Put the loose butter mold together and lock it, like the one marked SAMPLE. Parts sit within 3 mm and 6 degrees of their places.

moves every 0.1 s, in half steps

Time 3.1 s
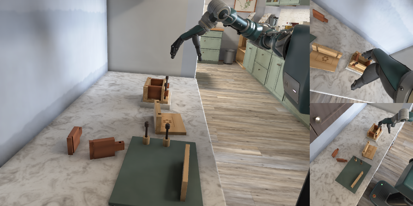C522 R537545503499600500402499521096t515488623i521606624m504606625r487607622l472604602e630524537

R500498496
hold
Ri501500500r500489501l500498501
Ri502500500m501500500r500458494l502476507
Ri502500500m502500500r502437467l506446496
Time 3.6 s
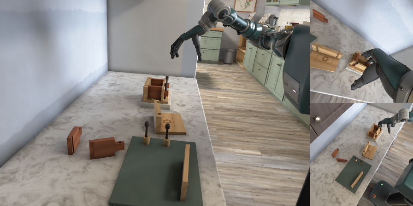C522 R537545503499600500402499520096t515488623i523605624m505606625r487576620l473588608e629524537

Rr503450448l507440468
Rl505462455
Rl501489465
Rl500500486
Rr500501495l500501494
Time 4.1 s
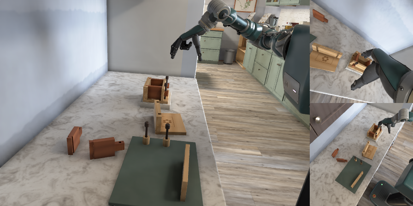C522 R537545503499600500402499521096t515488623i523606624m506606625r490539570l478538562e629524537

B499505500
B498517500
B497533500
B495547500
B494556500
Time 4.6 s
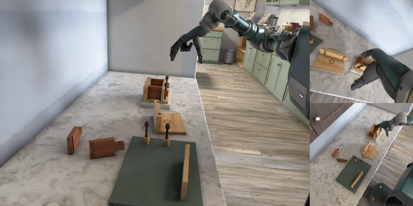C522 R535545489499600500402499520096t515488623i523606624m506606625r490540566l478539560e627525525

B494557500
B495552499
B495540499
B497524500
hold
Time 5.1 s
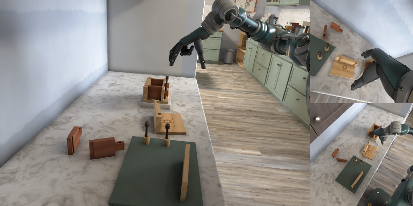C522 R533545467499600500402499521096t515488623i523606624m506606625r490540566l478539560e627523501

hold
hold
hold
R502496487
hold
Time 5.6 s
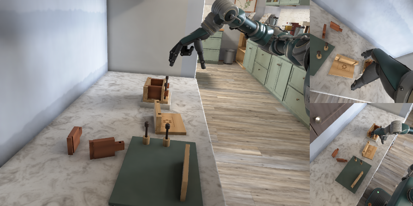C522 R533545468499600500402499520096t515488623i523606624m506606625r490540566l478539560e626524502

hold
hold
hold
hold
R482506487t500502500i500495501m500498500
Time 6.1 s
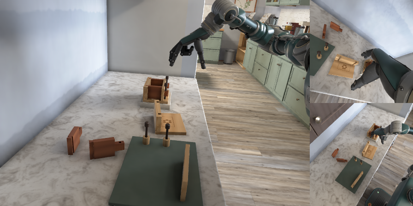C522 R533545468499600500402499521096t515488623i523605624m506606625r490540566l478539560e626524502

R460514473t500507501i500490501m500493500
R431526459500498500500t500512501i501486501m500488500
R412534447500496500500t500515501i501488500m500488500
R399540438500494500500t500512500i500489500m500488500
R396540435502492501500t500512500i500489500m500488500
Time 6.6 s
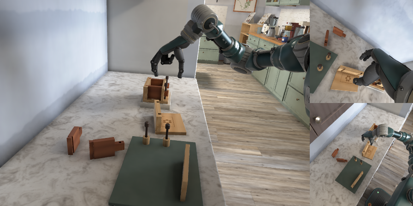C522 R512553457500600499402500517067t515506624i524586626m506589625r490540566l478539560e598544497

R395540434502492501500t500513500i500489500m500488500
R394542435502492501500t500506500i500496500m500489500
R394542435502492501500t500503500i500496500m501495500
R394542435501490503500t500503500m501497500
R393542437499490502500t500501500e423522435
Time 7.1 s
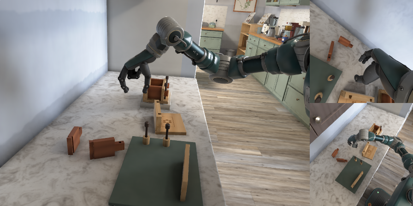C522 R484564440500600500400500509047t515515624i524577626m507577625r490540566l478539560e572552482

R393544437499492502500t501511499i499494499m500493499r500500498l500501498e426518429
R393544437499492502500t500501500i500499500m500499500r500500499l500501500e428508426
R395544438501492503500i500501500r500500501e433500424
R395546438501492503500r500500501e436484427
R396548439501494503500t500499500e437474426
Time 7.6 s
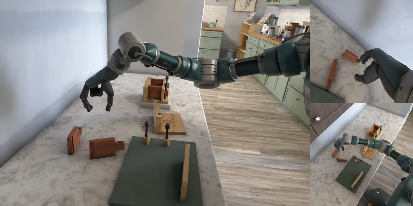C522 R456576424501600501400501501044t515517624i524576625m507576625r490540566l478540560e553553463

R403548444499496502500e442468424
R415548451498496504500e448468425
R443544467e466476447
R471538486e484486474
R492524498499502502500
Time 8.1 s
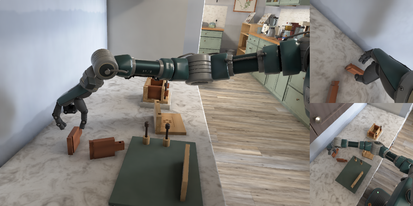C522 R440586415501600500400501499044t515517624i524576625m507576625r490540566l478540560e542545448

hold
hold
hold
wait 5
R504498496
hold
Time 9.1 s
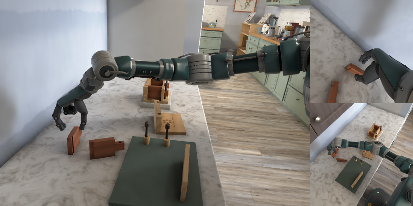C522 R440587416500600500400500500044t515517624i524576625m507576625r490540566l478540560e542545447

hold
hold
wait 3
R496520498t500505500i500495500m500495500e497498492
R492540498e497498487
R494550499t500505500i500495500m500495500
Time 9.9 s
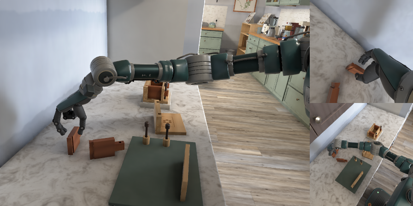C522 R439593415500600500400500499035t515521624i524572625m507572625r490540566l478540560e541545446

R498542499t500504500i500495500m500495500
R503528499t500504500i500495500m500495500
Rt500504500i500495500m500495500
Rt500504500i500495500m500495500
Rt500504500i500495500m500495500
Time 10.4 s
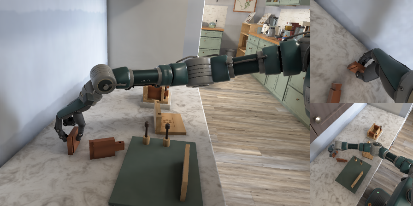C522 R439598416500600500400500500022t515527624i524564626m507564625r490540566l478540560e541547445

Rt500505500i500495500m500495500
Rt500505500i500495500m500495500
Rt499505500i500494500m500495500
Rt499500500i500494500m500494500
Rt500505499i500498499m499498499
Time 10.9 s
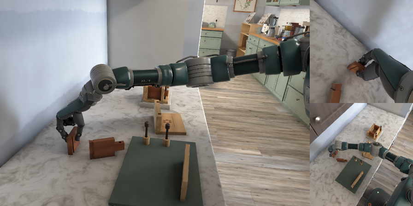C522 R439598416500600500400500500013t515529625i524557626m507557626r490540566l478540560e541547445

Rt501513496i499496498m499496498r500500498l501500498
Rt502521493i498494497m499494496r500500497
Rt502521493i498492497m500492496r500500497l501500497
Ri498490496m500491495r500500497
Rr500500497l500500498
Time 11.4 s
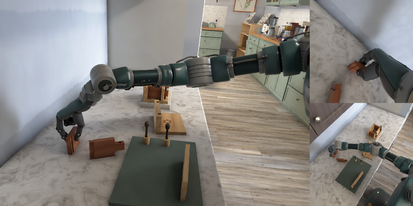C522 R439598416500600500400500500011t515532624i523558625m507558625r490540563l479540557e541547445

R504494497r500500497l500500498
R504476497m499491496r500500497l500500498
R506450501500502500500
R518422513500510500500r500501497l500501498
R535406529502520501500
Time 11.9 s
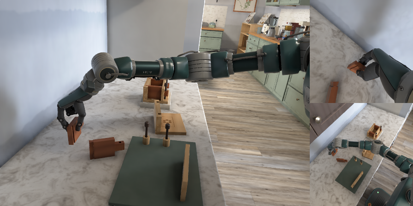C522 R441586418500600500400500504011t515532624i524558625m507558625r490540558l479540553e542544449

R555410546502534501500
R571424560502548501500r499501499l500501498
R581444570500556500500e538492566
R585456572500558500500e538500557
R588470575502558501500r500501499
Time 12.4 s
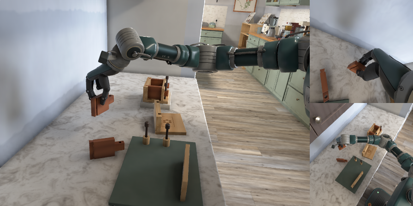C522 R460570434498600500411498546011t515532624i524558625m507558625r490542557l478542551e551540466

R591478577503558499500
R592484580503558499500e544480556
R592486580501558498500e544462556
R590488579503560499500e545450554
R591490577503560499500e546440550
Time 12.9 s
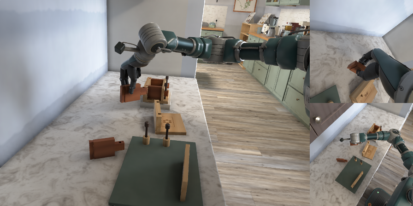C522 R483567455497600503446496584011t515532624i524558625m507558625r490542556l478542551e563534481

R593492578503558499500e548432547
R594494581501558498500e555430546
R593498582501554498500
R593500582501548498500
R589514576502536496500
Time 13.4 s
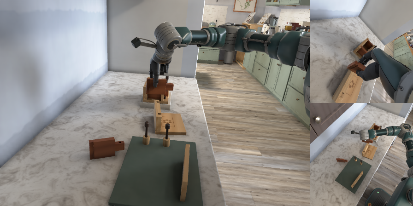C522 R506567476499600504489496599011t515532624i524558625m507558625r490542556l478542551e578522493

R579524566501522498500
R551536541501510498500
R523538516e520482510
R504526500
hold
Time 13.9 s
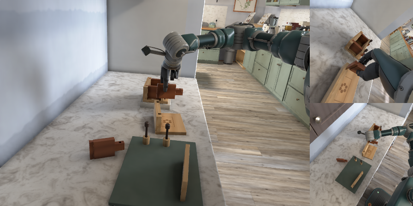C522 R515574484500600504496496600011t515532624i524558625m507558625r490542556l478542551e588520497

hold
hold
hold
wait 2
R502500496
R503504499
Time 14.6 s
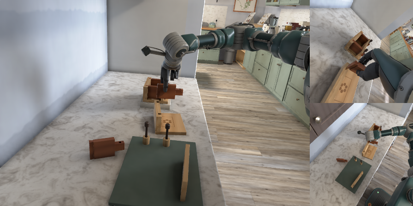C522 R515574484500600504496496600011t515532624i524558625m507558625r490542556l478542551e588521497

R504508500498500499500
R504508500
R505508498
R505506498497500501500
R505508498
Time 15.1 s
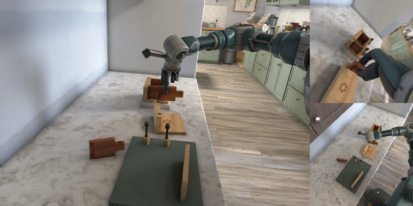C522 R516577484500600503496497600011t515532624i524558625m507558625r490542556l478542551e589521497

R504506500
R503508499
R501508498
R502508496
R502508496
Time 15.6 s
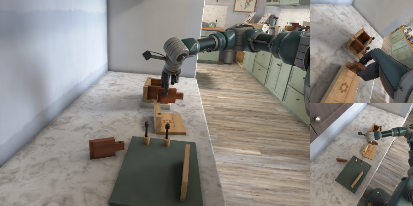C522 R516579485500600502496498600011t515532624i523558625m507558625r490542556l478542551e590522498

R504508497
R504508497
R502506496
R501502498
hold
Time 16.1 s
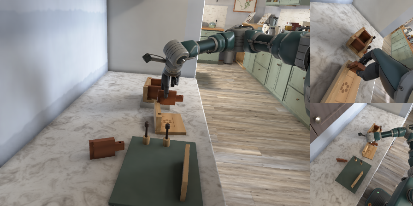C522 R516581484500600502496498600011t515532624i523558625m507558625r490542556l478542551e589523498

hold
hold
R502514496501500498500
R502530496
R499540497500500496500
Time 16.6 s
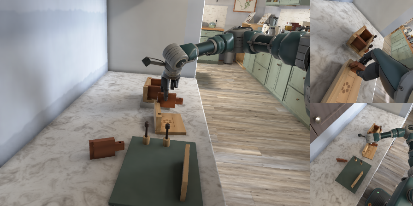C522 R516586484501600502496498600011t515532624i523558625m507558625r490542556l478542551e589524497

R501540498
R501536498500500496500
R501530498
R501524498501500498500
R501518498
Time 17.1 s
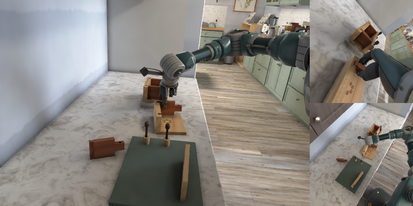C522 R515594485504600502496498600011t515532624i523558625m507558625r490542556l478542551e587527496

R502514496
R501512498
R501510498t504520493i499491497r500501499
hold
hold
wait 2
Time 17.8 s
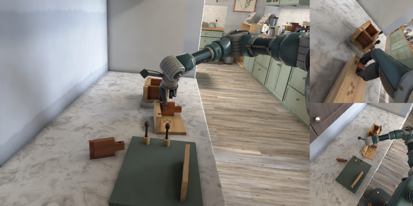C522 R515595485504600502496498600011t515532624i524557625m507558625r490543556l478542551e586528496

R502504496t502510497i499496498m499495498
R503498495t500501500i499500500m500499500
Rt500499500i500501500m500501500
Rt500499500i500501500m500502500
Rt500498500i500502500m500502500
Rt500498500i500503500m500503500
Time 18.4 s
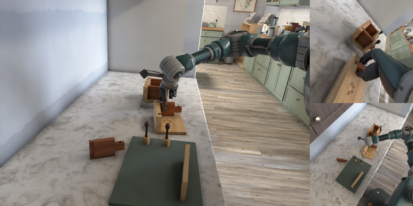C522 R515595484504600502496498600016t515530625i524560625m507561625r490543556l478542551e586528496

Rt500492500i500510500m500509500r500498504l500499503
Rt500488500i500514500m500514500r500499503
Ri500513500m500513500r500498507l501498506
Rr500500504
Rr500500502l500500503
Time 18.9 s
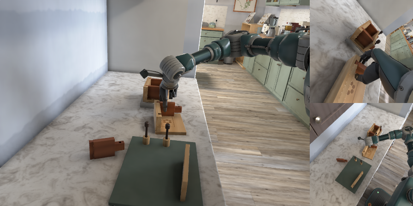C522 R515595484504600502496498600043t515518625i524576625m507576625r490541562l479539557e586528496

R501484498r500500502l500500502
R501464498l500500502
R494444486r500500502
R481430466500498500500r500500502
R461436440500496500500
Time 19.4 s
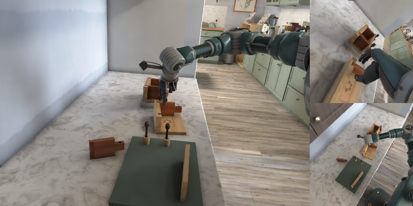C522 R514585482503600502495498600045t515517625i524576625m507577625r490541565l478539559e585525496

R445456414500492500500
R434476400499488502500r500499501e414484452
R432488394499486502500e412474444
R434492395499486502500
R434496395499486502500
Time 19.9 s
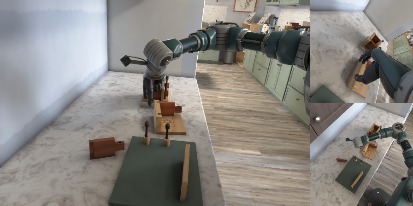C522 R497578457503600502485498599045t515517625i524576625m507577625r490540566l478539559e564520483

R433496397498486504500
R431498396498486504500
R432496394499484502500
R432496394499484502500
R432498394498486504500
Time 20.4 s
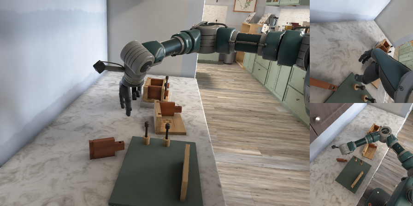C522 R479578431501600501472499596045t515517625i524576625m507577625r490540566l478539559e546521463

R433502397498488504500
R438514404499490502500e455492399
R445526414499492502500
R462534438
R482540469
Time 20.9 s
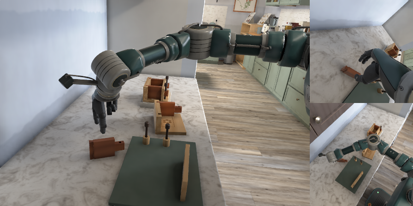C522 R464583408501600501465500594045t515517625i524576625m507577625r490540566l478539559e535521439

R497530492
R503514499
hold
hold
hold
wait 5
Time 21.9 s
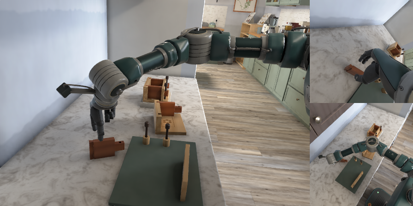C522 R463587407500600500465500594045t515517625i524576625m507577625r490540566l478539559e535524437

R502522501t500506500i499495500m500495500
R503544504
R504554502t500505500i500495500m500495500
R503546499t500505500i500495500m500495500
R502528496t500504500i500495500m500495500
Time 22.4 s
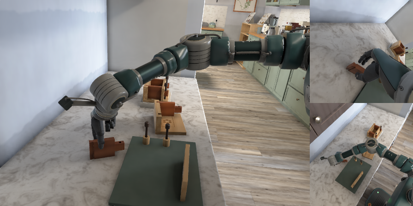C522 R463596408500600500465500594032t515523625i524570625m507570625r490540566l478539559e535529436

Rt500505500i500495500m500495500
Rt500505500i500495500m500495500
R503498499t500505500i500495500m500495500
Rt500505500i500495500m500495500
Rt500505500i500495500m500495500
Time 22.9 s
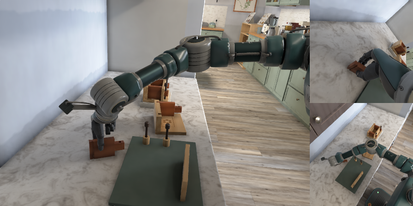C522 R463598408500600500465500594017t515531625i524562625m507562625r490540566l478539559e535530436

Rt500505500i500495500m500495500
Rt500500499i500499500m500494500
Rt500508498i499497499m499497499r500500499
Rt501516495i499494498m499495497r500500497l501500498
Rt502522493i499492497m499494496
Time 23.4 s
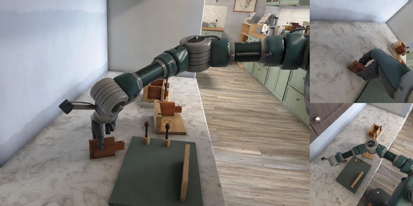C522 R463597408500600500465500594013t515532625i523559626m506559626r490540566l478539559e535529436

Rt502520493i499491497m500492496r500500497l501500497
Ri498490496m500490495r500500497
Rr500500497l500500498
Rr500500497l500500498
R503488499
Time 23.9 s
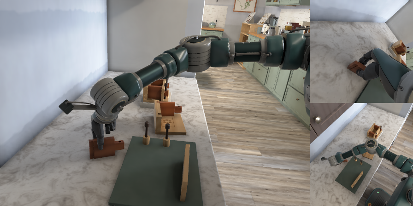C522 R463598408500600500465500594011t515533624i523559625m507559625r490540561l479540555e535530436

R503476499m499491496r500501497l500501498
R502460496
R502450496l500501498
R502434496r499501498l500501498
R501420498
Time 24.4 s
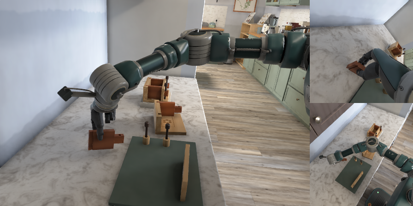C522 R463587408500600500465500594011t515533624i523559625m507559625r490541557l478541552e535524438

R502412496
R502416496i499491497r500502499
R502432496
R503450499
R503474499
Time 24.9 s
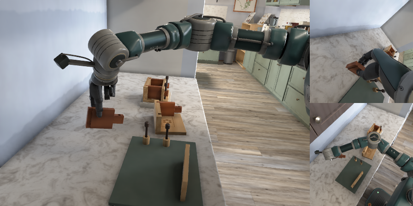C522 R463569408500600500465500594011t515533624i524559625m507559625r490543556l478541551e535514439

R501490498
hold
hold
B499499499
B494494491
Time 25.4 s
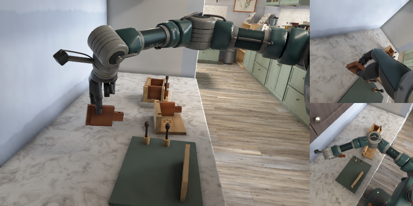C522 R463568408500600500465500594011t515533624i524559625m507559625r490543556l478541551e535513439

B483485476
B470474460
B460467447
B455463441
B456464442
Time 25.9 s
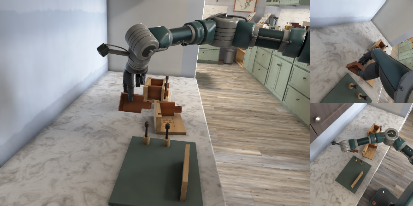C522 R488567440500600500479500598011t515533624i524559625m507559625r490543556l478541551e564513460

B462468450
B472477462
B485487478
hold
hold
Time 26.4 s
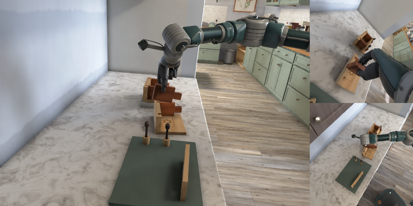C522 R511567463500600500491500600011t515533624i524559625m507559625r490543556l478541551e588513473

hold
hold
hold
hold
hold
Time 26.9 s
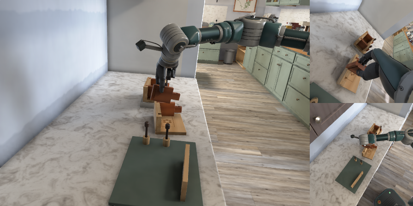C522 R510567463500600500490500600011t515533624i524559625m507559625r490543556l478541551e588513474

hold
hold
Rt503519494m499490496
R504498496
R513498484502502501500
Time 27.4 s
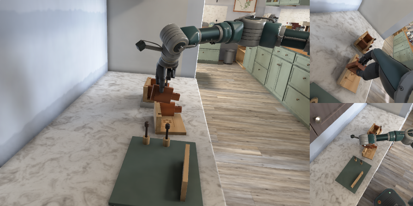C522 R510568462500600500490500600011t516533625i524559625m507559625r490543556l478541551e588513474

R523500471504504500500
R531510460506506501500
R532522458506506501500
R523530471504504500500
R511530487
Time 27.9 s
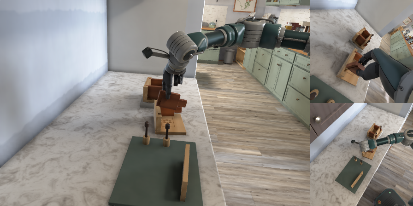C522 R516571455499600505494495600011t516533625i524559625m507559626r490543556l478541551e587515473

R504520497
R501508498
hold
hold
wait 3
R500498496501500489500
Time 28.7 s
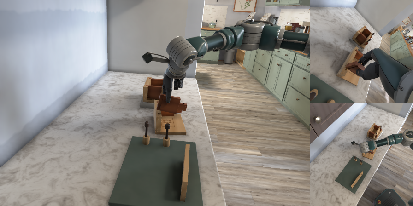C522 R517574455499600505494495600011t516533625i524559625m507559626r490543556l478541551e587516473

R499496493500500478500
R496496489502500474500
R497498492502500479500
R501498494502500487500
Re494492486
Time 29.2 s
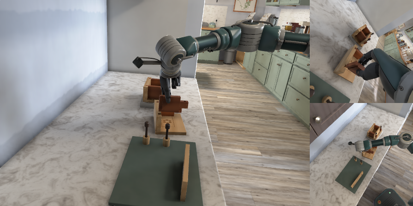C522 R516574454517598505494496600011t516533625i524559625m507559626r490543556l478541551e583516465

R503498499
R503498499500500500500
hold
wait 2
R501502498
R503506499
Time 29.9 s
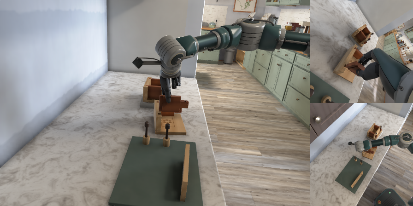C522 R516574454517598505494496600011t516533625i524559625m507559626r490543556l478541551e583515464

R503510499501500498500
R503510499
R503510499
R504510497
R504508497
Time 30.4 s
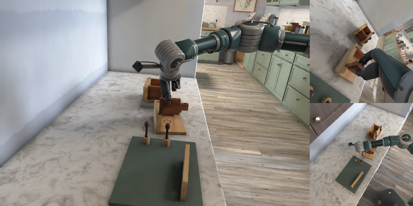C522 R517577454518598506494495600011t516533625i524559625m507559626r490543556l478541551e583517464

R501508498
R501508498
R501508498
R502506496
hold
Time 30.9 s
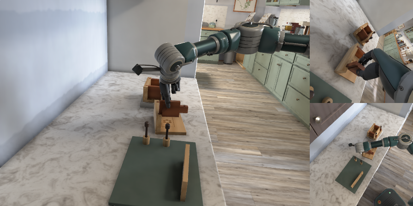C522 R517579454518598506494495600011t516533625i524559625m507559626r490543556l478541551e583518464

hold
Rt501520493m499490495
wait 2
R501514498
R501530498
R501540498498500499500
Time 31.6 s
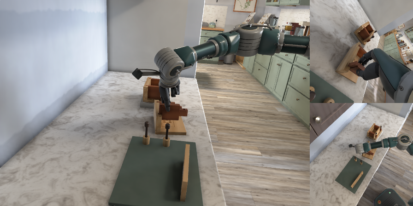C522 R517584454518598505494496600011t515533625i524559625m507559625r490543556l478541551e583520463

R501540498e498550495
R501536498e502550496
R503532499501500498500e500538491
R501522498e502524492
R502518496e498522490
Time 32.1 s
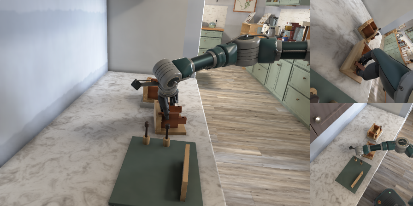C522 R516592454519598505494496600011t515533625i524559625m507559625r490543556l478541551e583529462

R501516498e501516494
R501514498
R501510498
hold
hold
hold
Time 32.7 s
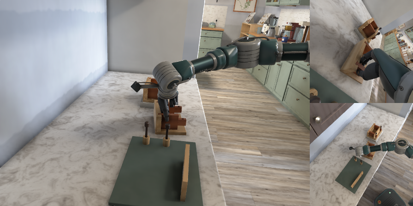C522 R516593454519598505494496600011t515533625i524559625m507559625r490543556l478541551e583531461

hold
R503506499t501510497i499496499m499495498
R504502497t501500500i500500501m500499500
R504500497500500500500t500499500i500501500m500501500
Rt500499500i500502500m500502500
Rt500499499i500502499m500502499
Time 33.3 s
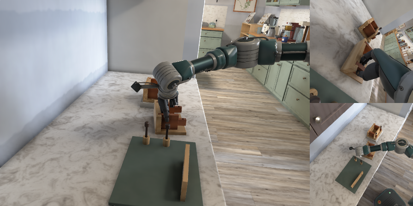C522 R516593454519598505494496600015t515531625i524561626m507561625r490543556l478541551e583531462

Rt500498500i500503500m500503500
Rt500493500i500509500m500508500r500499504l500499502
Rt500488500i500516499m500513500l501498505
Rt500488500i500518499m500512500r500497504l500499504
R501490498t500493500i500515499r500499505
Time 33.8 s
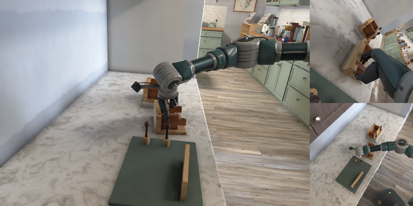C522 R516593454519598505494496600043t515519625i523579625m507575625r490540560l478540555e583531462

R501468498i500504500r500499505l500500502
R503446486500496500500i500496501r500500504
R507432459499486502500i500494501
R513434430498472504500r500500502l500500502e498452504
R516452410496456507500r500500501e499452506
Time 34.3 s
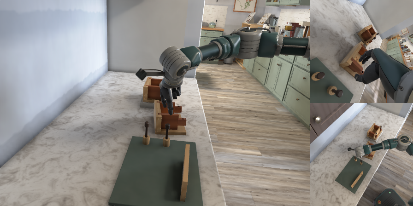C522 R518579445516598507480496598044t515517625i523577625m507576625r490540566l478540558e583523464

R521472401496444507500
R522484399495438506500l501500501
R518490402495436506500
R518494402492436507500
R518496402490436506500
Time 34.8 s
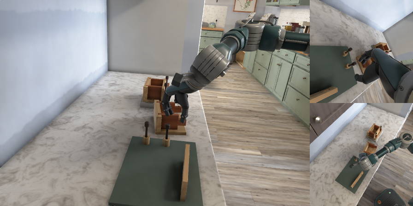C522 R522576419505600508431498573044t515517625i523577625m507576625r490540566l479540559e583516465

R520496403489436504500l500499500e501506503
R518498402491436504500e501518503
R518502402490438502500e496520494
R519506400490442502500e495518488
R517518399491452500500
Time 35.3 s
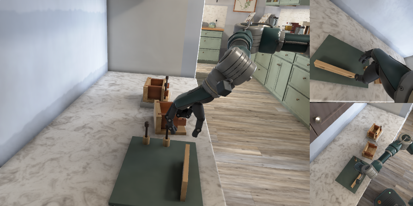C522 R526577394500600502403500526044t515517625i524577625m507576625r490540566l479539559e583518464

R515532411495466502500e491570469
R510538445497484501500e496580476
R507538477e502562487
R503520495e502526496
R503506499
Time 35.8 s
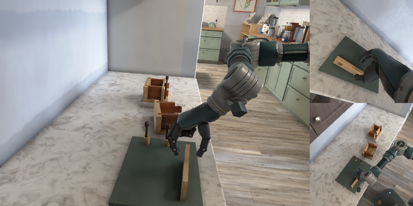C522 R527584384500600500401500516044t515517625i523577625m507576625r490540566l479539559e582531458

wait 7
R500500500
hold
hold
R503500499
hold
hold
hold
hold
hold
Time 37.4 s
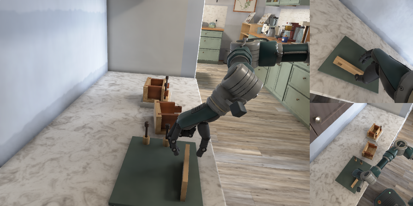C522 R527584384500600500401500516044t515517625i523577625m507576625r490540566l479539559e582532458

R499512497t500505500i500496500m500495500
R497526496i500495500
R497540496t500505500i500495500m500495500e505538494
R499544497t500505500i500495500m500495500e510554494
R501540498t500505500i500495500m500495500e509546496
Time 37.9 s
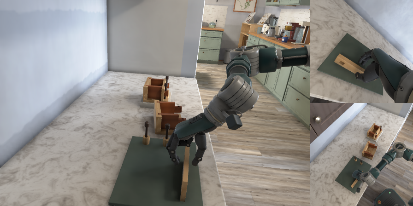C522 R527593383500600500401500516030t515524625i523570625m507569625r490540566l479539559e583538457

R501530498t500505500i500495500m500495500
R501516498t500505500i500495500m500495500
Rt500505500i500495500m500495500
Rt500505500i500495500m500495500
Rt500505500i500495500m500495500
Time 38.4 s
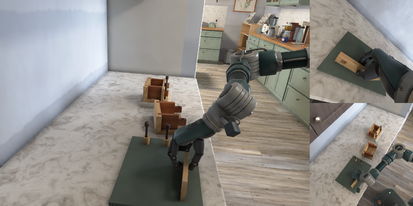C522 R526596383500600500401500516015t515531625i524562626m507561625r490540566l479539559e583541457

Rt500506500i500495500m500495500
Rt500506500i500495500m500495500
Rt500501500i500494500m500499500
R503500499t500505498i500498499m499498499
R503500499t501513495i499496497m499495497r500500498l500501499
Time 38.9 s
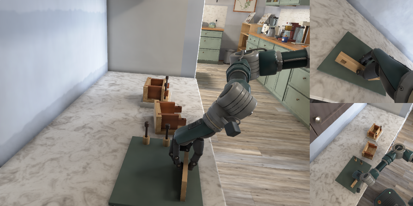C522 R526596383500600500401500516009t515534625i524557626m506558626r490540566l479539559e583541457

Rt502521493i498493497m499492496r500500497l501500497
Rt502521493i498491497m499491496r500500497l501501497
Rt502519493r500500497
Ri498490496r500500497l500500498
Rr500500497l500500498
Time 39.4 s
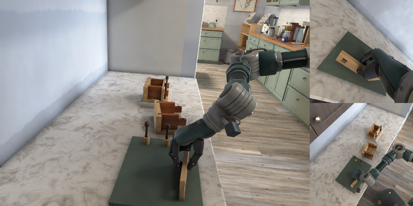C522 R526596383500600500401500516007t515536624i523558625m505558625r490540561l479540555e583541457

R503496499r500500497l500500498
R503478499
R502454501m500491496r500501497l500501498
R501426512
R504406527500498500500
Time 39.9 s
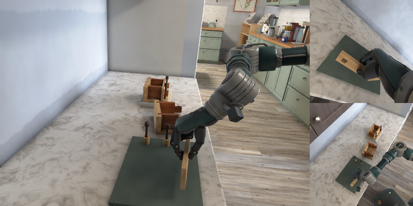C522 R527585385500600500401500516007t515536624i523558625m506557625r490541557l478541552e583537458

R509404554499496502500t501519493r499501499l500501499e515458559
R513416581499492502500
R517442605500492500500
R519464617502492501500r500502499l500500499
R519484622502492501500
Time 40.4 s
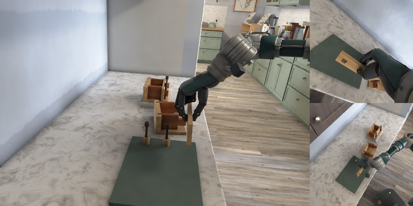C522 R530569409498600500400498509007t515536624i523558625m506558625r490542556l478542551e591528479

R519492623499492502500
R519496622499492502500
R521496623500492500500
R519494622502492501500
R518496621501492503500
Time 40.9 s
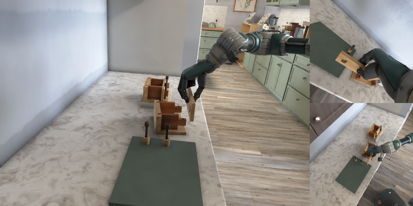C522 R535568438497600500400497503007t515536624i523558625m506558625r490543556l478541551e614526502

R518504621501492503500
R518518616500492500500
R516548602500494500500
R512576582499494502500
R510594552
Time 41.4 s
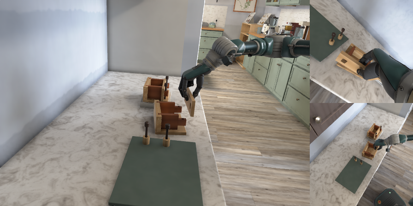C522 R539579468495600499400495496007t515536624i523558625m506558625r490543556l478541551e636530512

R505594525
R504578506
R501552498502500501500
R501524498
R502508496
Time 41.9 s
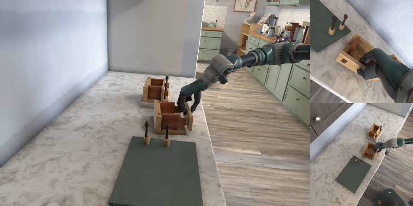C522 R539594471495600500400495495007t515536624i523558625m506558625r490543556l478541551e638537512

hold
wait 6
R500496496
Rt501518493
R500498496
hold
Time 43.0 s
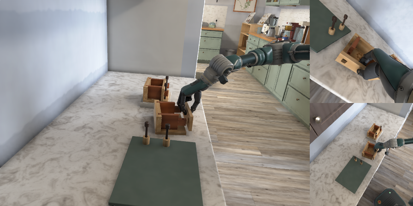C522 R539594470495600500400495495007t514536624i523558625m506558625r490543556l478541551e638537512

hold
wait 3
R497500496502498501500
R491502496503498504500
R487502496
R484500496
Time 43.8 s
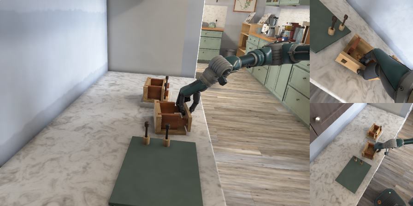C522 R537595470494600501400494494007t514536624i523558625m506558625r490543556l478541551e637538511

R482498495
R484498496
R491496496
hold
hold
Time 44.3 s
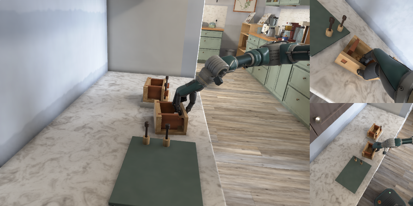C522 R534594470494600501400494494007t514536624i523558625m506558625r490543556l478541551e634538510

R501498498
hold
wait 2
R489500495
R478500495502502501500
R471500495
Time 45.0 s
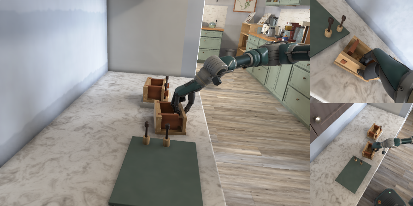C522 R532595470494600501400494495007t514536624i523558625m506558625r490543556l478541551e632538509

R475500496
R486498497
R496498496
hold
hold
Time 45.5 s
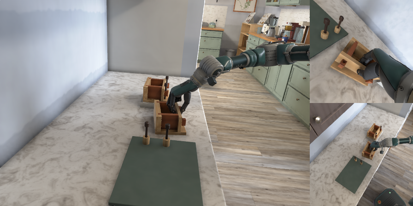C522 R528595470493600502400494495007t514535624i523557625m506557625r490543556l478541551e629539508

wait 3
Rt500509498i499495499m500495498
R501498498t500499500i500499500m500499500
Ri500501500m500501500
Rt500499500i500502500m500502500
Rt500499500i500503500m500503500
Rt500498500i500503500m500503500
Rt500492500i500508500m500508500r500498503l500499503
Rt501488500i500513500m500513500r500497504
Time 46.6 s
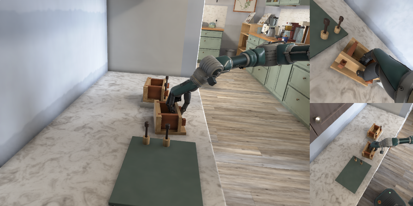C522 R528595470493600502400493495018t514530625i523562625m506563626r490543557l478541551e629539508

Rt501487500i501514500m500514500r500498506l501498506
R502496496
R502478496l500500503
R500456496i500501500r500500502l500500502
R497430487500502500500r500500502
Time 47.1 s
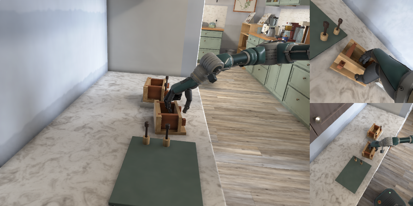C522 R528590470493600502400493495044t515517625i524576625m506576626r490540563l478540558e629537509

R494416472498506499500r500500502
R484416443499512497500r500500502l501500501
R478430415500516496500l501500501
R470450395500518496500
R469468388498520495500
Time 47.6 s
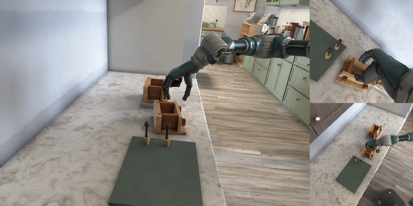C522 R524572454496600501400496506045t515517625i524576625m506576626r490540566l479539559e617530503

R470480386498520495500
R471488389498518495500
R472506399500514496500
R479522418501510498500
R489534450
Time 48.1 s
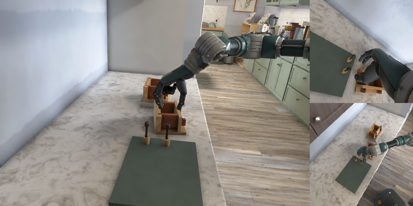C522 R516572428500600500402500520045t515517625i524576625m506576626r490540566l479539559e597529486

R496534480
R502522496
hold
hold
hold
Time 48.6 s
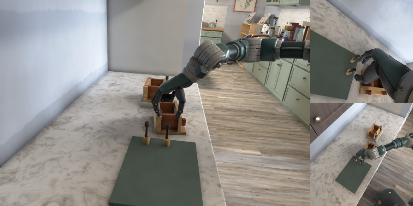C522 R516576426500600500402500521045t515517625i524576625m506576626r490540566l479539559e595531484

hold
hold
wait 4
R499522497t500506500i500495500m500494500
R499544497
R502554496t500506500i500495500m500494500
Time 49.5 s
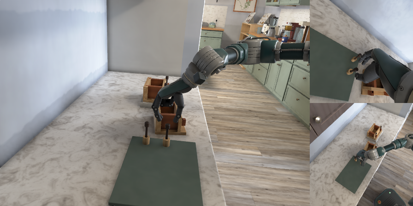C522 R515582426500600500402500521035t515522625i524572625m506571626r490540566l479539559e596533484

R502544496t500506500i500495500m500494500
R502526496500500500500t500505500i500495500m500494500
Rt500506500i500495500m500494500
Rt500506500i500495500m500494500
Rt500506500i500495500m500494500
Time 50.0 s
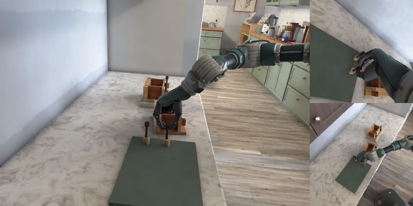C522 R516587426500600500402500521018t515530625i524564626m506562626r490540566l479539559e596536483

Rt500506500i500495500m500494500
Rt500506500i500494500m500494500
Rt500506500i500494500m500494500
Rt500503499i500499499m500498499
Rt500509497i499497499m500497498
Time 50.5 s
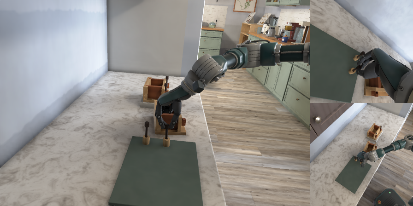C522 R516587426500600500402500521009t515534625i524560626m506556626r490540566l479539559e596536483

Rt501514495i498495498m500496497r500500497l500500497
Rt501514495i498493498m500495497
Rt501511497i499494498r500500497l501500497
Rm500496498r500500497l501501498
Rl501501498
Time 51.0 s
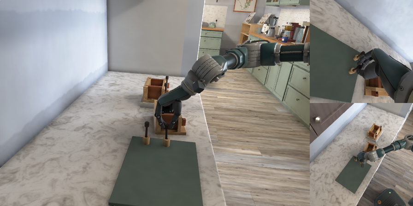C522 R516587426500600500402500521007t515536625i524560626m506556625r490540561l479540555e596536483

R501496498t501511496r500500497l500500498
R501476498l500500498
R504452502r500501497l500500498
R517432524
R536428554t501510497r500501498l500501498
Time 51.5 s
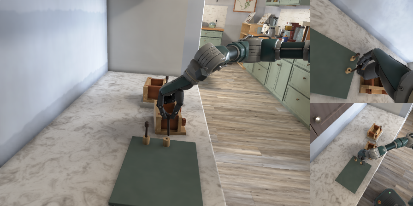C522 R518577429500600500402500521007t515536624i524560626m506556625r490541558l479540553e597532486

R554436585e564474573
R563450601t501512496i498492497m500495498r500501499e583486580
R564470604t501514496l500501499e588488573
R557486591t502515495i498491497r499501499e584494560
R537512556r499501499
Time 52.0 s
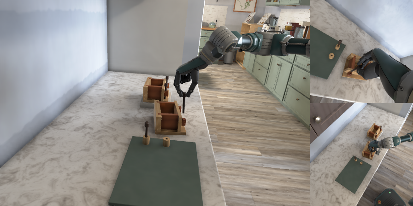C522 R533568454499600500402499521007t515536624i524560626m506556625r490542556l478542551e617527504

R516530521t501510497i499493498m500497499
R503528499
hold
Rm500496498
hold
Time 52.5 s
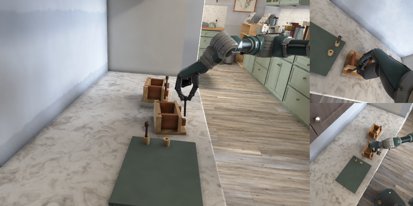C522 R533572455500600500402500521007t515536625i524560626m506556625r490543556l478542551e620529505

hold
hold
hold
R499502497501500503500
R499506497499500506500
R501508498498500508500
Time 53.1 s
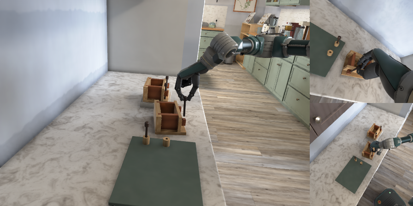C522 R533573455498600500402498521007t515536625i524560626m506556625r490543556l478542551e621530506

R503510499500500509500
R502510496500500509500
R500508496
R501506498
R501506498
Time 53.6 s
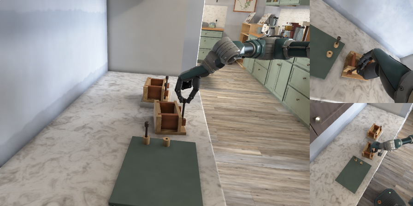C522 R533575455492600499403493521007t515536625i524560626m506556625r490543556l478542551e623532506

R501506498
R502506496
R502508496
R502510496
R499510497
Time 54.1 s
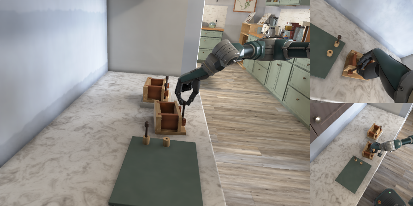C522 R533577455493600499402493521007t515536625i524560626m506556625r490543556l478542551e623533506

R499510497
R501510498
R502510496
R502510496
R502512496
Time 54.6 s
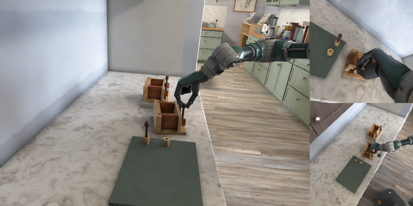C522 R533580455493600499402493521007t515536625i524560626m506556625r490543556l478542551e623535506

R501512498
R501510498
R501510498
R502510496
R502512496
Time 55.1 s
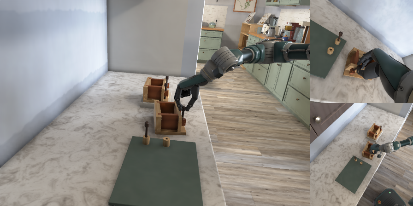C522 R533583455493600499403493521007t515536625i524560626m506556625r490543556l478542551e624536506

R501512498
R501510498
R501510498t502510497m500497499
R502508496
hold
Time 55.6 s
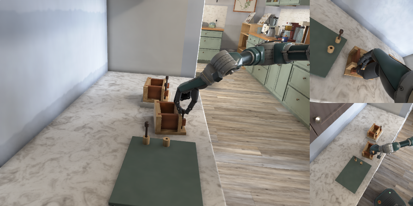C522 R533586455493600499403493521007t516536625i524560626m507556625r490543556l478542551e624537506

hold
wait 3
Rt501505499i499496499m500499500
Rt499500500i500499500m500499500
Rt500499500i500501500m500501500
Rt500499500i500502500m500502500
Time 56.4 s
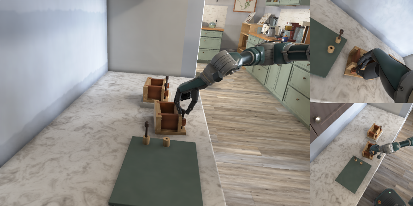C522 R533586455493600499403493521010t516534625i525562626m507557626r490543556l478542551e624537506

Rt500498500i500502500m500503500
Rt500497500i500503500m500503500
Rt500492500i500507500m500509500r500500503l500499503
Rt500488500i499512500m500514500r500499504
Rt500487500i499512500m500515500r500498507l501498506
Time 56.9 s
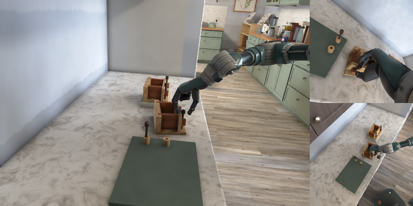C522 R533586455493600499402493521032t516524625i524572626m507569626r490542559l478541553e624538506

R502490496i499507499l501499504
R502472496r500501503l500500503
R493452492r500500502l500500502
R471442477r500500502
R446446455500500496500r500499502
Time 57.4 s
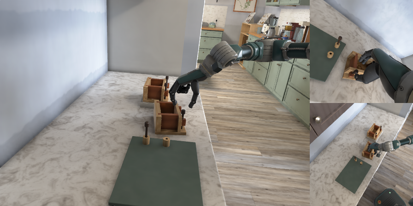C522 R529577453493600499403493521044t515518625i523577625m507576626r490541565l478540558e621534505

R423462435501500494500l501500501
R409476423501500494500
R404486418501500494500
R407492422501500494500l500499501
R415500428502500496500
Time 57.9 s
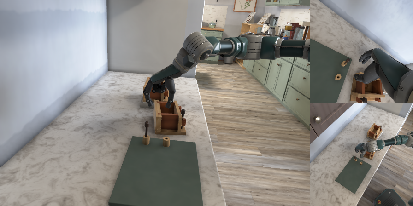C522 R506572434500600500402500521044t516518625i523577625m507576626r490540566l479539559e597529486

R433510442
R460522464
R483526485
R497518496500500500500
hold
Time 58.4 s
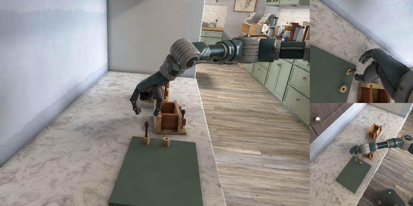C522 R498576427500600500402500521044t516518625i523577625m507576626r490540566l478539560e589530474

hold
hold
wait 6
R502522496t499506499i500496500m500494499
R500544496
R500554496t500506500i500496501m500495500
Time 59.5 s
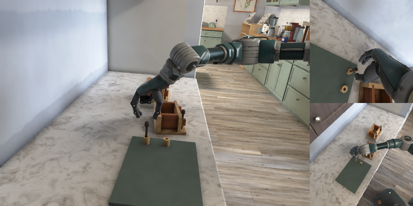C522 R498579427500600500402500521039t515520625i523575625m507573625r490540566l478539560e589532474

R502544496t500504500i500496500m500496500
R504526497t500503500i500495500m500496500
Rt500504500i500494500m500495500
R501500498t500504500i500495500m500496500
Rt500504500i500495500m500496500
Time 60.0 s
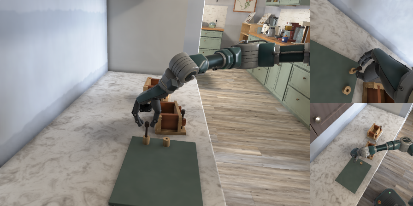C522 R498587427500600500402500521023t515528624i523566626m507565625r490540566l478539560e589535473

Rt500504500i500495500m500495500
Rt500504500i500495500
Rt500504500i500495500m500495500
Rt500504500i500494500m500495500
Rt500505500i500494500m500495500
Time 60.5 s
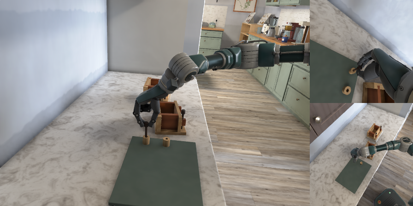C522 R498587427500600500402500521011t515533625i524559626m507559625r490540566l478539560e589535473

Rt500501500i500498500m500499500
Rt500507498i500498499m499498499l501500499
Rt501513495i499496497m499496497r500500497l501500497
Rt501516494i499493497m499494496
Rt501514495r500500497l501500497
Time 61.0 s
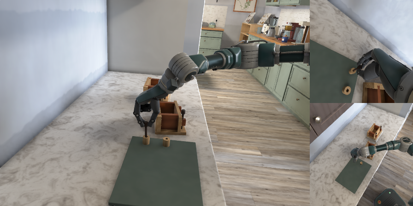C522 R498587427500600500402500521007t515536624i524558625m506557625r490540563l479539557e589535473

R502496496i498491497m500493497r500500497l501501497
R501476498m500494498
R502450501r500500497l500500498
R511422514r500501497l500500498
R522406531e514458534
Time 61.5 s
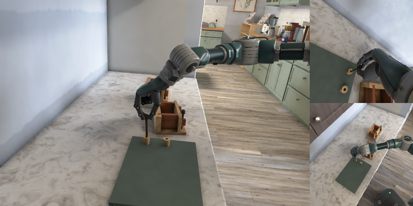C522 R499578428500600500402500521007t515536624i524558625m506557625r490540559l479539554e589531475

R538410562e534468557
R553430587r500501498l500501499e554472576
R562454605e568484583
R565468611
R569480613r500501499l500501499
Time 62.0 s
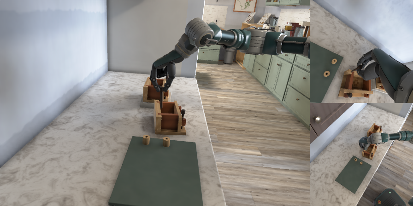C522 R512562451500600500402500521007t515536624i524558625m506557625r490542557l478540552e604524494

R567486612
R568494610
R567506607
R558528594
R545550574
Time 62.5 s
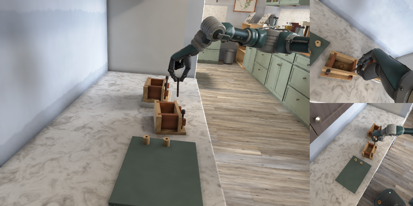C522 R529562479500600500402500521007t515536624i524558625m506557625r490542556l478541551e628525510

R524556541
R510548512
R502528496
hold
hold
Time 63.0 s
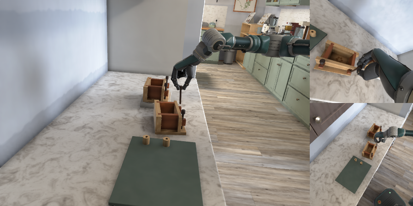C522 R532572485500600500402500521007t515536624i524558625m506557625r490542556l478541551e633529511

hold
Ri497490497
hold
hold
R500502496
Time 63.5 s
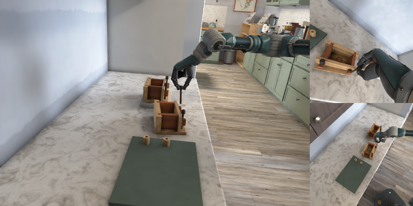C522 R532572485500600500402500521007t515535624i523558626m506557625r490542556l478541551e633529511

R500504496501500503500
R500506496501500507500
R502506496501500507500
R501506498501500507500
R499506497501500507500
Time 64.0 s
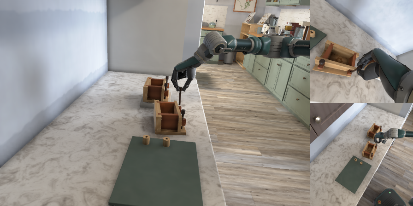C522 R531574485495600500402495521007t515535624i523558626m506556625r490542556l478541551e635531512

R499508497
R502508496
R502506496
R502506496
R502506496
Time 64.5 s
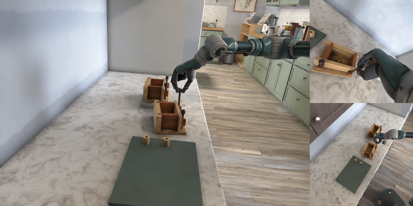C522 R531576485493600501402493521007t515535624i523558626m506556625r490542556l478541551e636532512

R501508498
R501498498
R501498498
hold
hold
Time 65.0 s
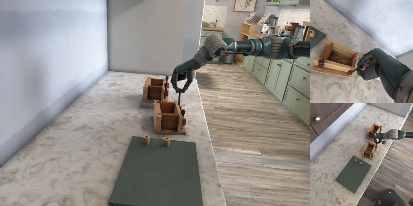C522 R531576485494600501402494521007t515535624i523558626m506556625r490542556l478541551e635532512

hold
hold
R501492498
R501486498
R502486496
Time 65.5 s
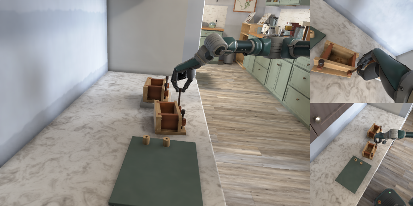C522 R531574485494600501402494521007t515535624i523558626m506556625r490542556l478541551e635531512

hold
Rt501512496i498489495m501495498
hold
hold
hold
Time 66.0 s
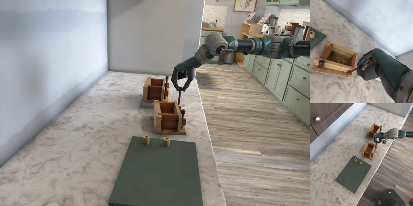C522 R531574485494600501402494521007t515535624i523557625m507556625r490542556l478541551e636531512

hold
R499500497499500502500i498491497m500496499
R499504497494500504500
R500508500494500504500
R501508498496500503500
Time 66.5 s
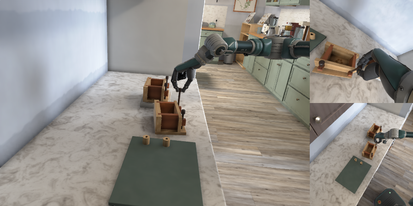C522 R531575485492600497403493521008t515535624i523557625m507557625r490542556l478541551e637532512

R500506496
R500506496
R502506496
R502508496
R501498498
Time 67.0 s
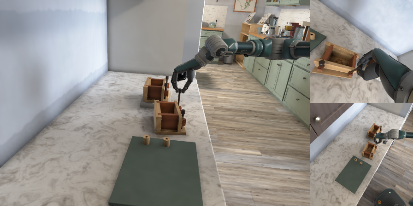C522 R531576485491600497403492521007t515535624i523557625m507556625r490542556l478541551e637532512

hold
hold
hold
hold
R502500496
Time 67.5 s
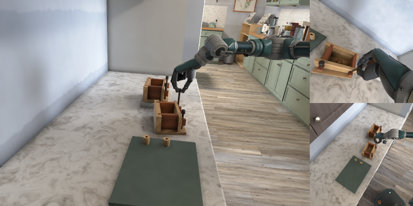C522 R531575485491600497403492521008t515535624i523557625m507557625r490542556l478541551e637532512

R502496496
R502488496
R502484496
hold
hold
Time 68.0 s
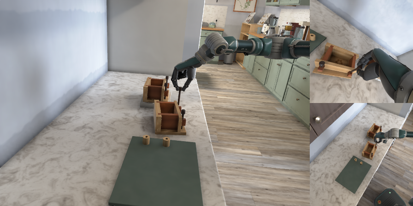C522 R531573485491600497403492521008t515535624i523557625m507557625r490542556l478541551e637532512

hold
hold
Rt502513496i498490496m499495497
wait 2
R499500497
R499502497504500497500
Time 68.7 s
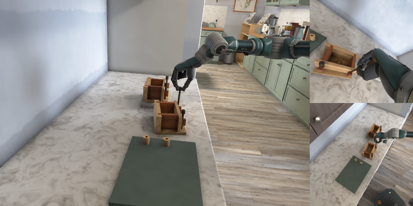C522 R531573485491600497403492521007t515535624i523557625m506556624r490542556l478541551e637532512

R500504496506500496500
R500504496508500497500
R502506496
R502506496
R502506496
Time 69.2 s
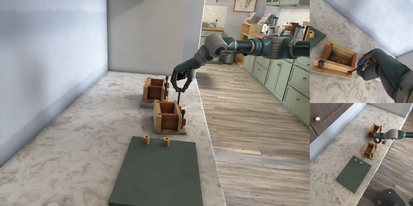C522 R531575485493600501402493521007t515535624i523557625m506556624r490542556l478541551e635532512

R501506498
R501506498
R502506496
R502508496
R502510496
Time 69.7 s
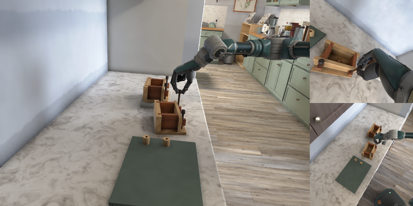C522 R531577485493600501402493521007t515535624i523557625m506556624r490542556l478541551e635532511

R501510498
R501510498
R501510498
R500512496
R500510496
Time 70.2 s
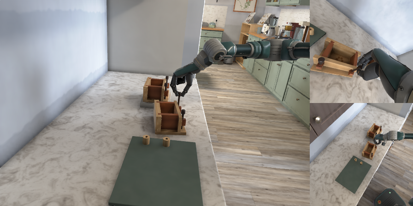C522 R531580485493600501402493521007t515535624i523557625m506556624r490542556l478541551e635534511

R502510496
R501510498
R501510498
R501510498
R502510496
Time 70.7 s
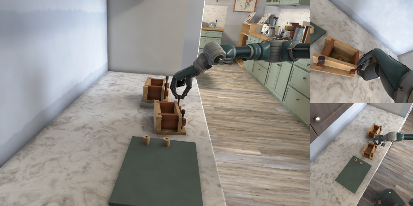C522 R531583485493600501402493521007t515535624i523557625m506556624r490542556l478541551e635535511

R502512496
R502510496
R501510498
R501510498
R502508496
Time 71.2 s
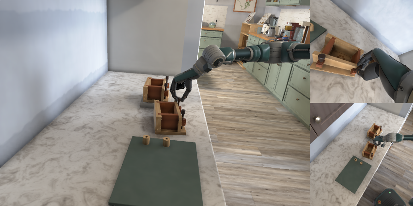C522 R531586485493600501402493521007t515535624i523557625m506556624r490542556l478541551e636536511

hold
R500500496501500498500
hold
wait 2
Rt501507498i499495498m500498499
R502500496t499500500i500499500m500499500
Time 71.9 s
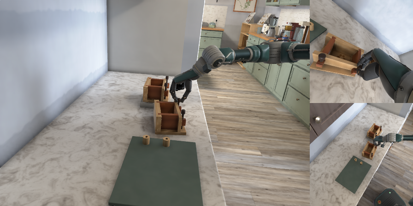C522 R531586485494600501402494521008t515534624i523557625m506556624r490542556l478541551e635536511

Rt500499500i500501500m500501500
R502498496t500498500i500502500m500502500
R501488498t500498500i500502500m500503500
R501474498t500498500i500503500m500503500
R502454496t500492500i500509500m500510500r500499502l500500502
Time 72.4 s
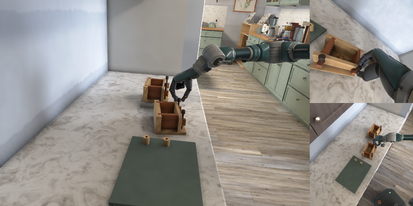C522 R531584485494600501402494521014t514531624i524560625m506559625r490542556l478541551e635535511

R506438492t501487500i500514500m500515501r500498506l500499503
R520426483t501488500i500513500m500514501l501498506
R531424473i500508500
R538438470t500497500r500500502l500500503
R534460472m501501500r500500502l500500502
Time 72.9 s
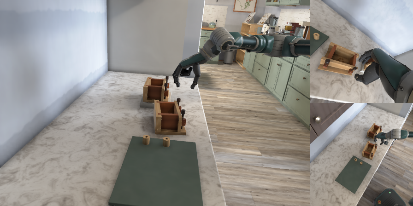C522 R536567480493600502402493521043t515518624i524576625m506576626r490540563l479539557e638529513

R521482484r500500502l500500502
R506494492r500500502
Rr500500502
hold
hold
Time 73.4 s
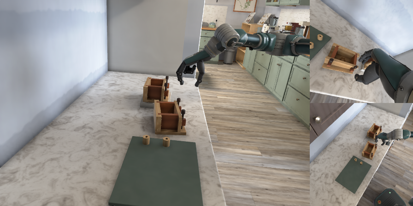C522 R539565479494600501402494521044t515517624i524576625m507576626r490540566l478539559e638528513

hold
hold
hold
hold
hold
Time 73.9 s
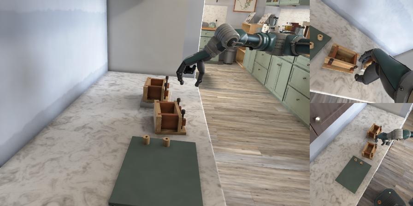C522 R539565479494600501402494521044t515517624i524576625m507576626r490540566l478539559e638528513

hold
hold
hold
hold
hold
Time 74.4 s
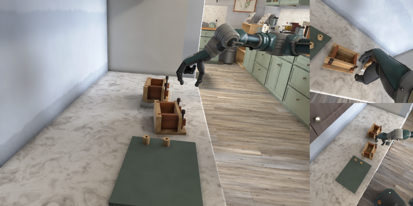C522 R539565479494600501402494521044t515517624i524576625m507576626r490540566l478539559e638528513

done
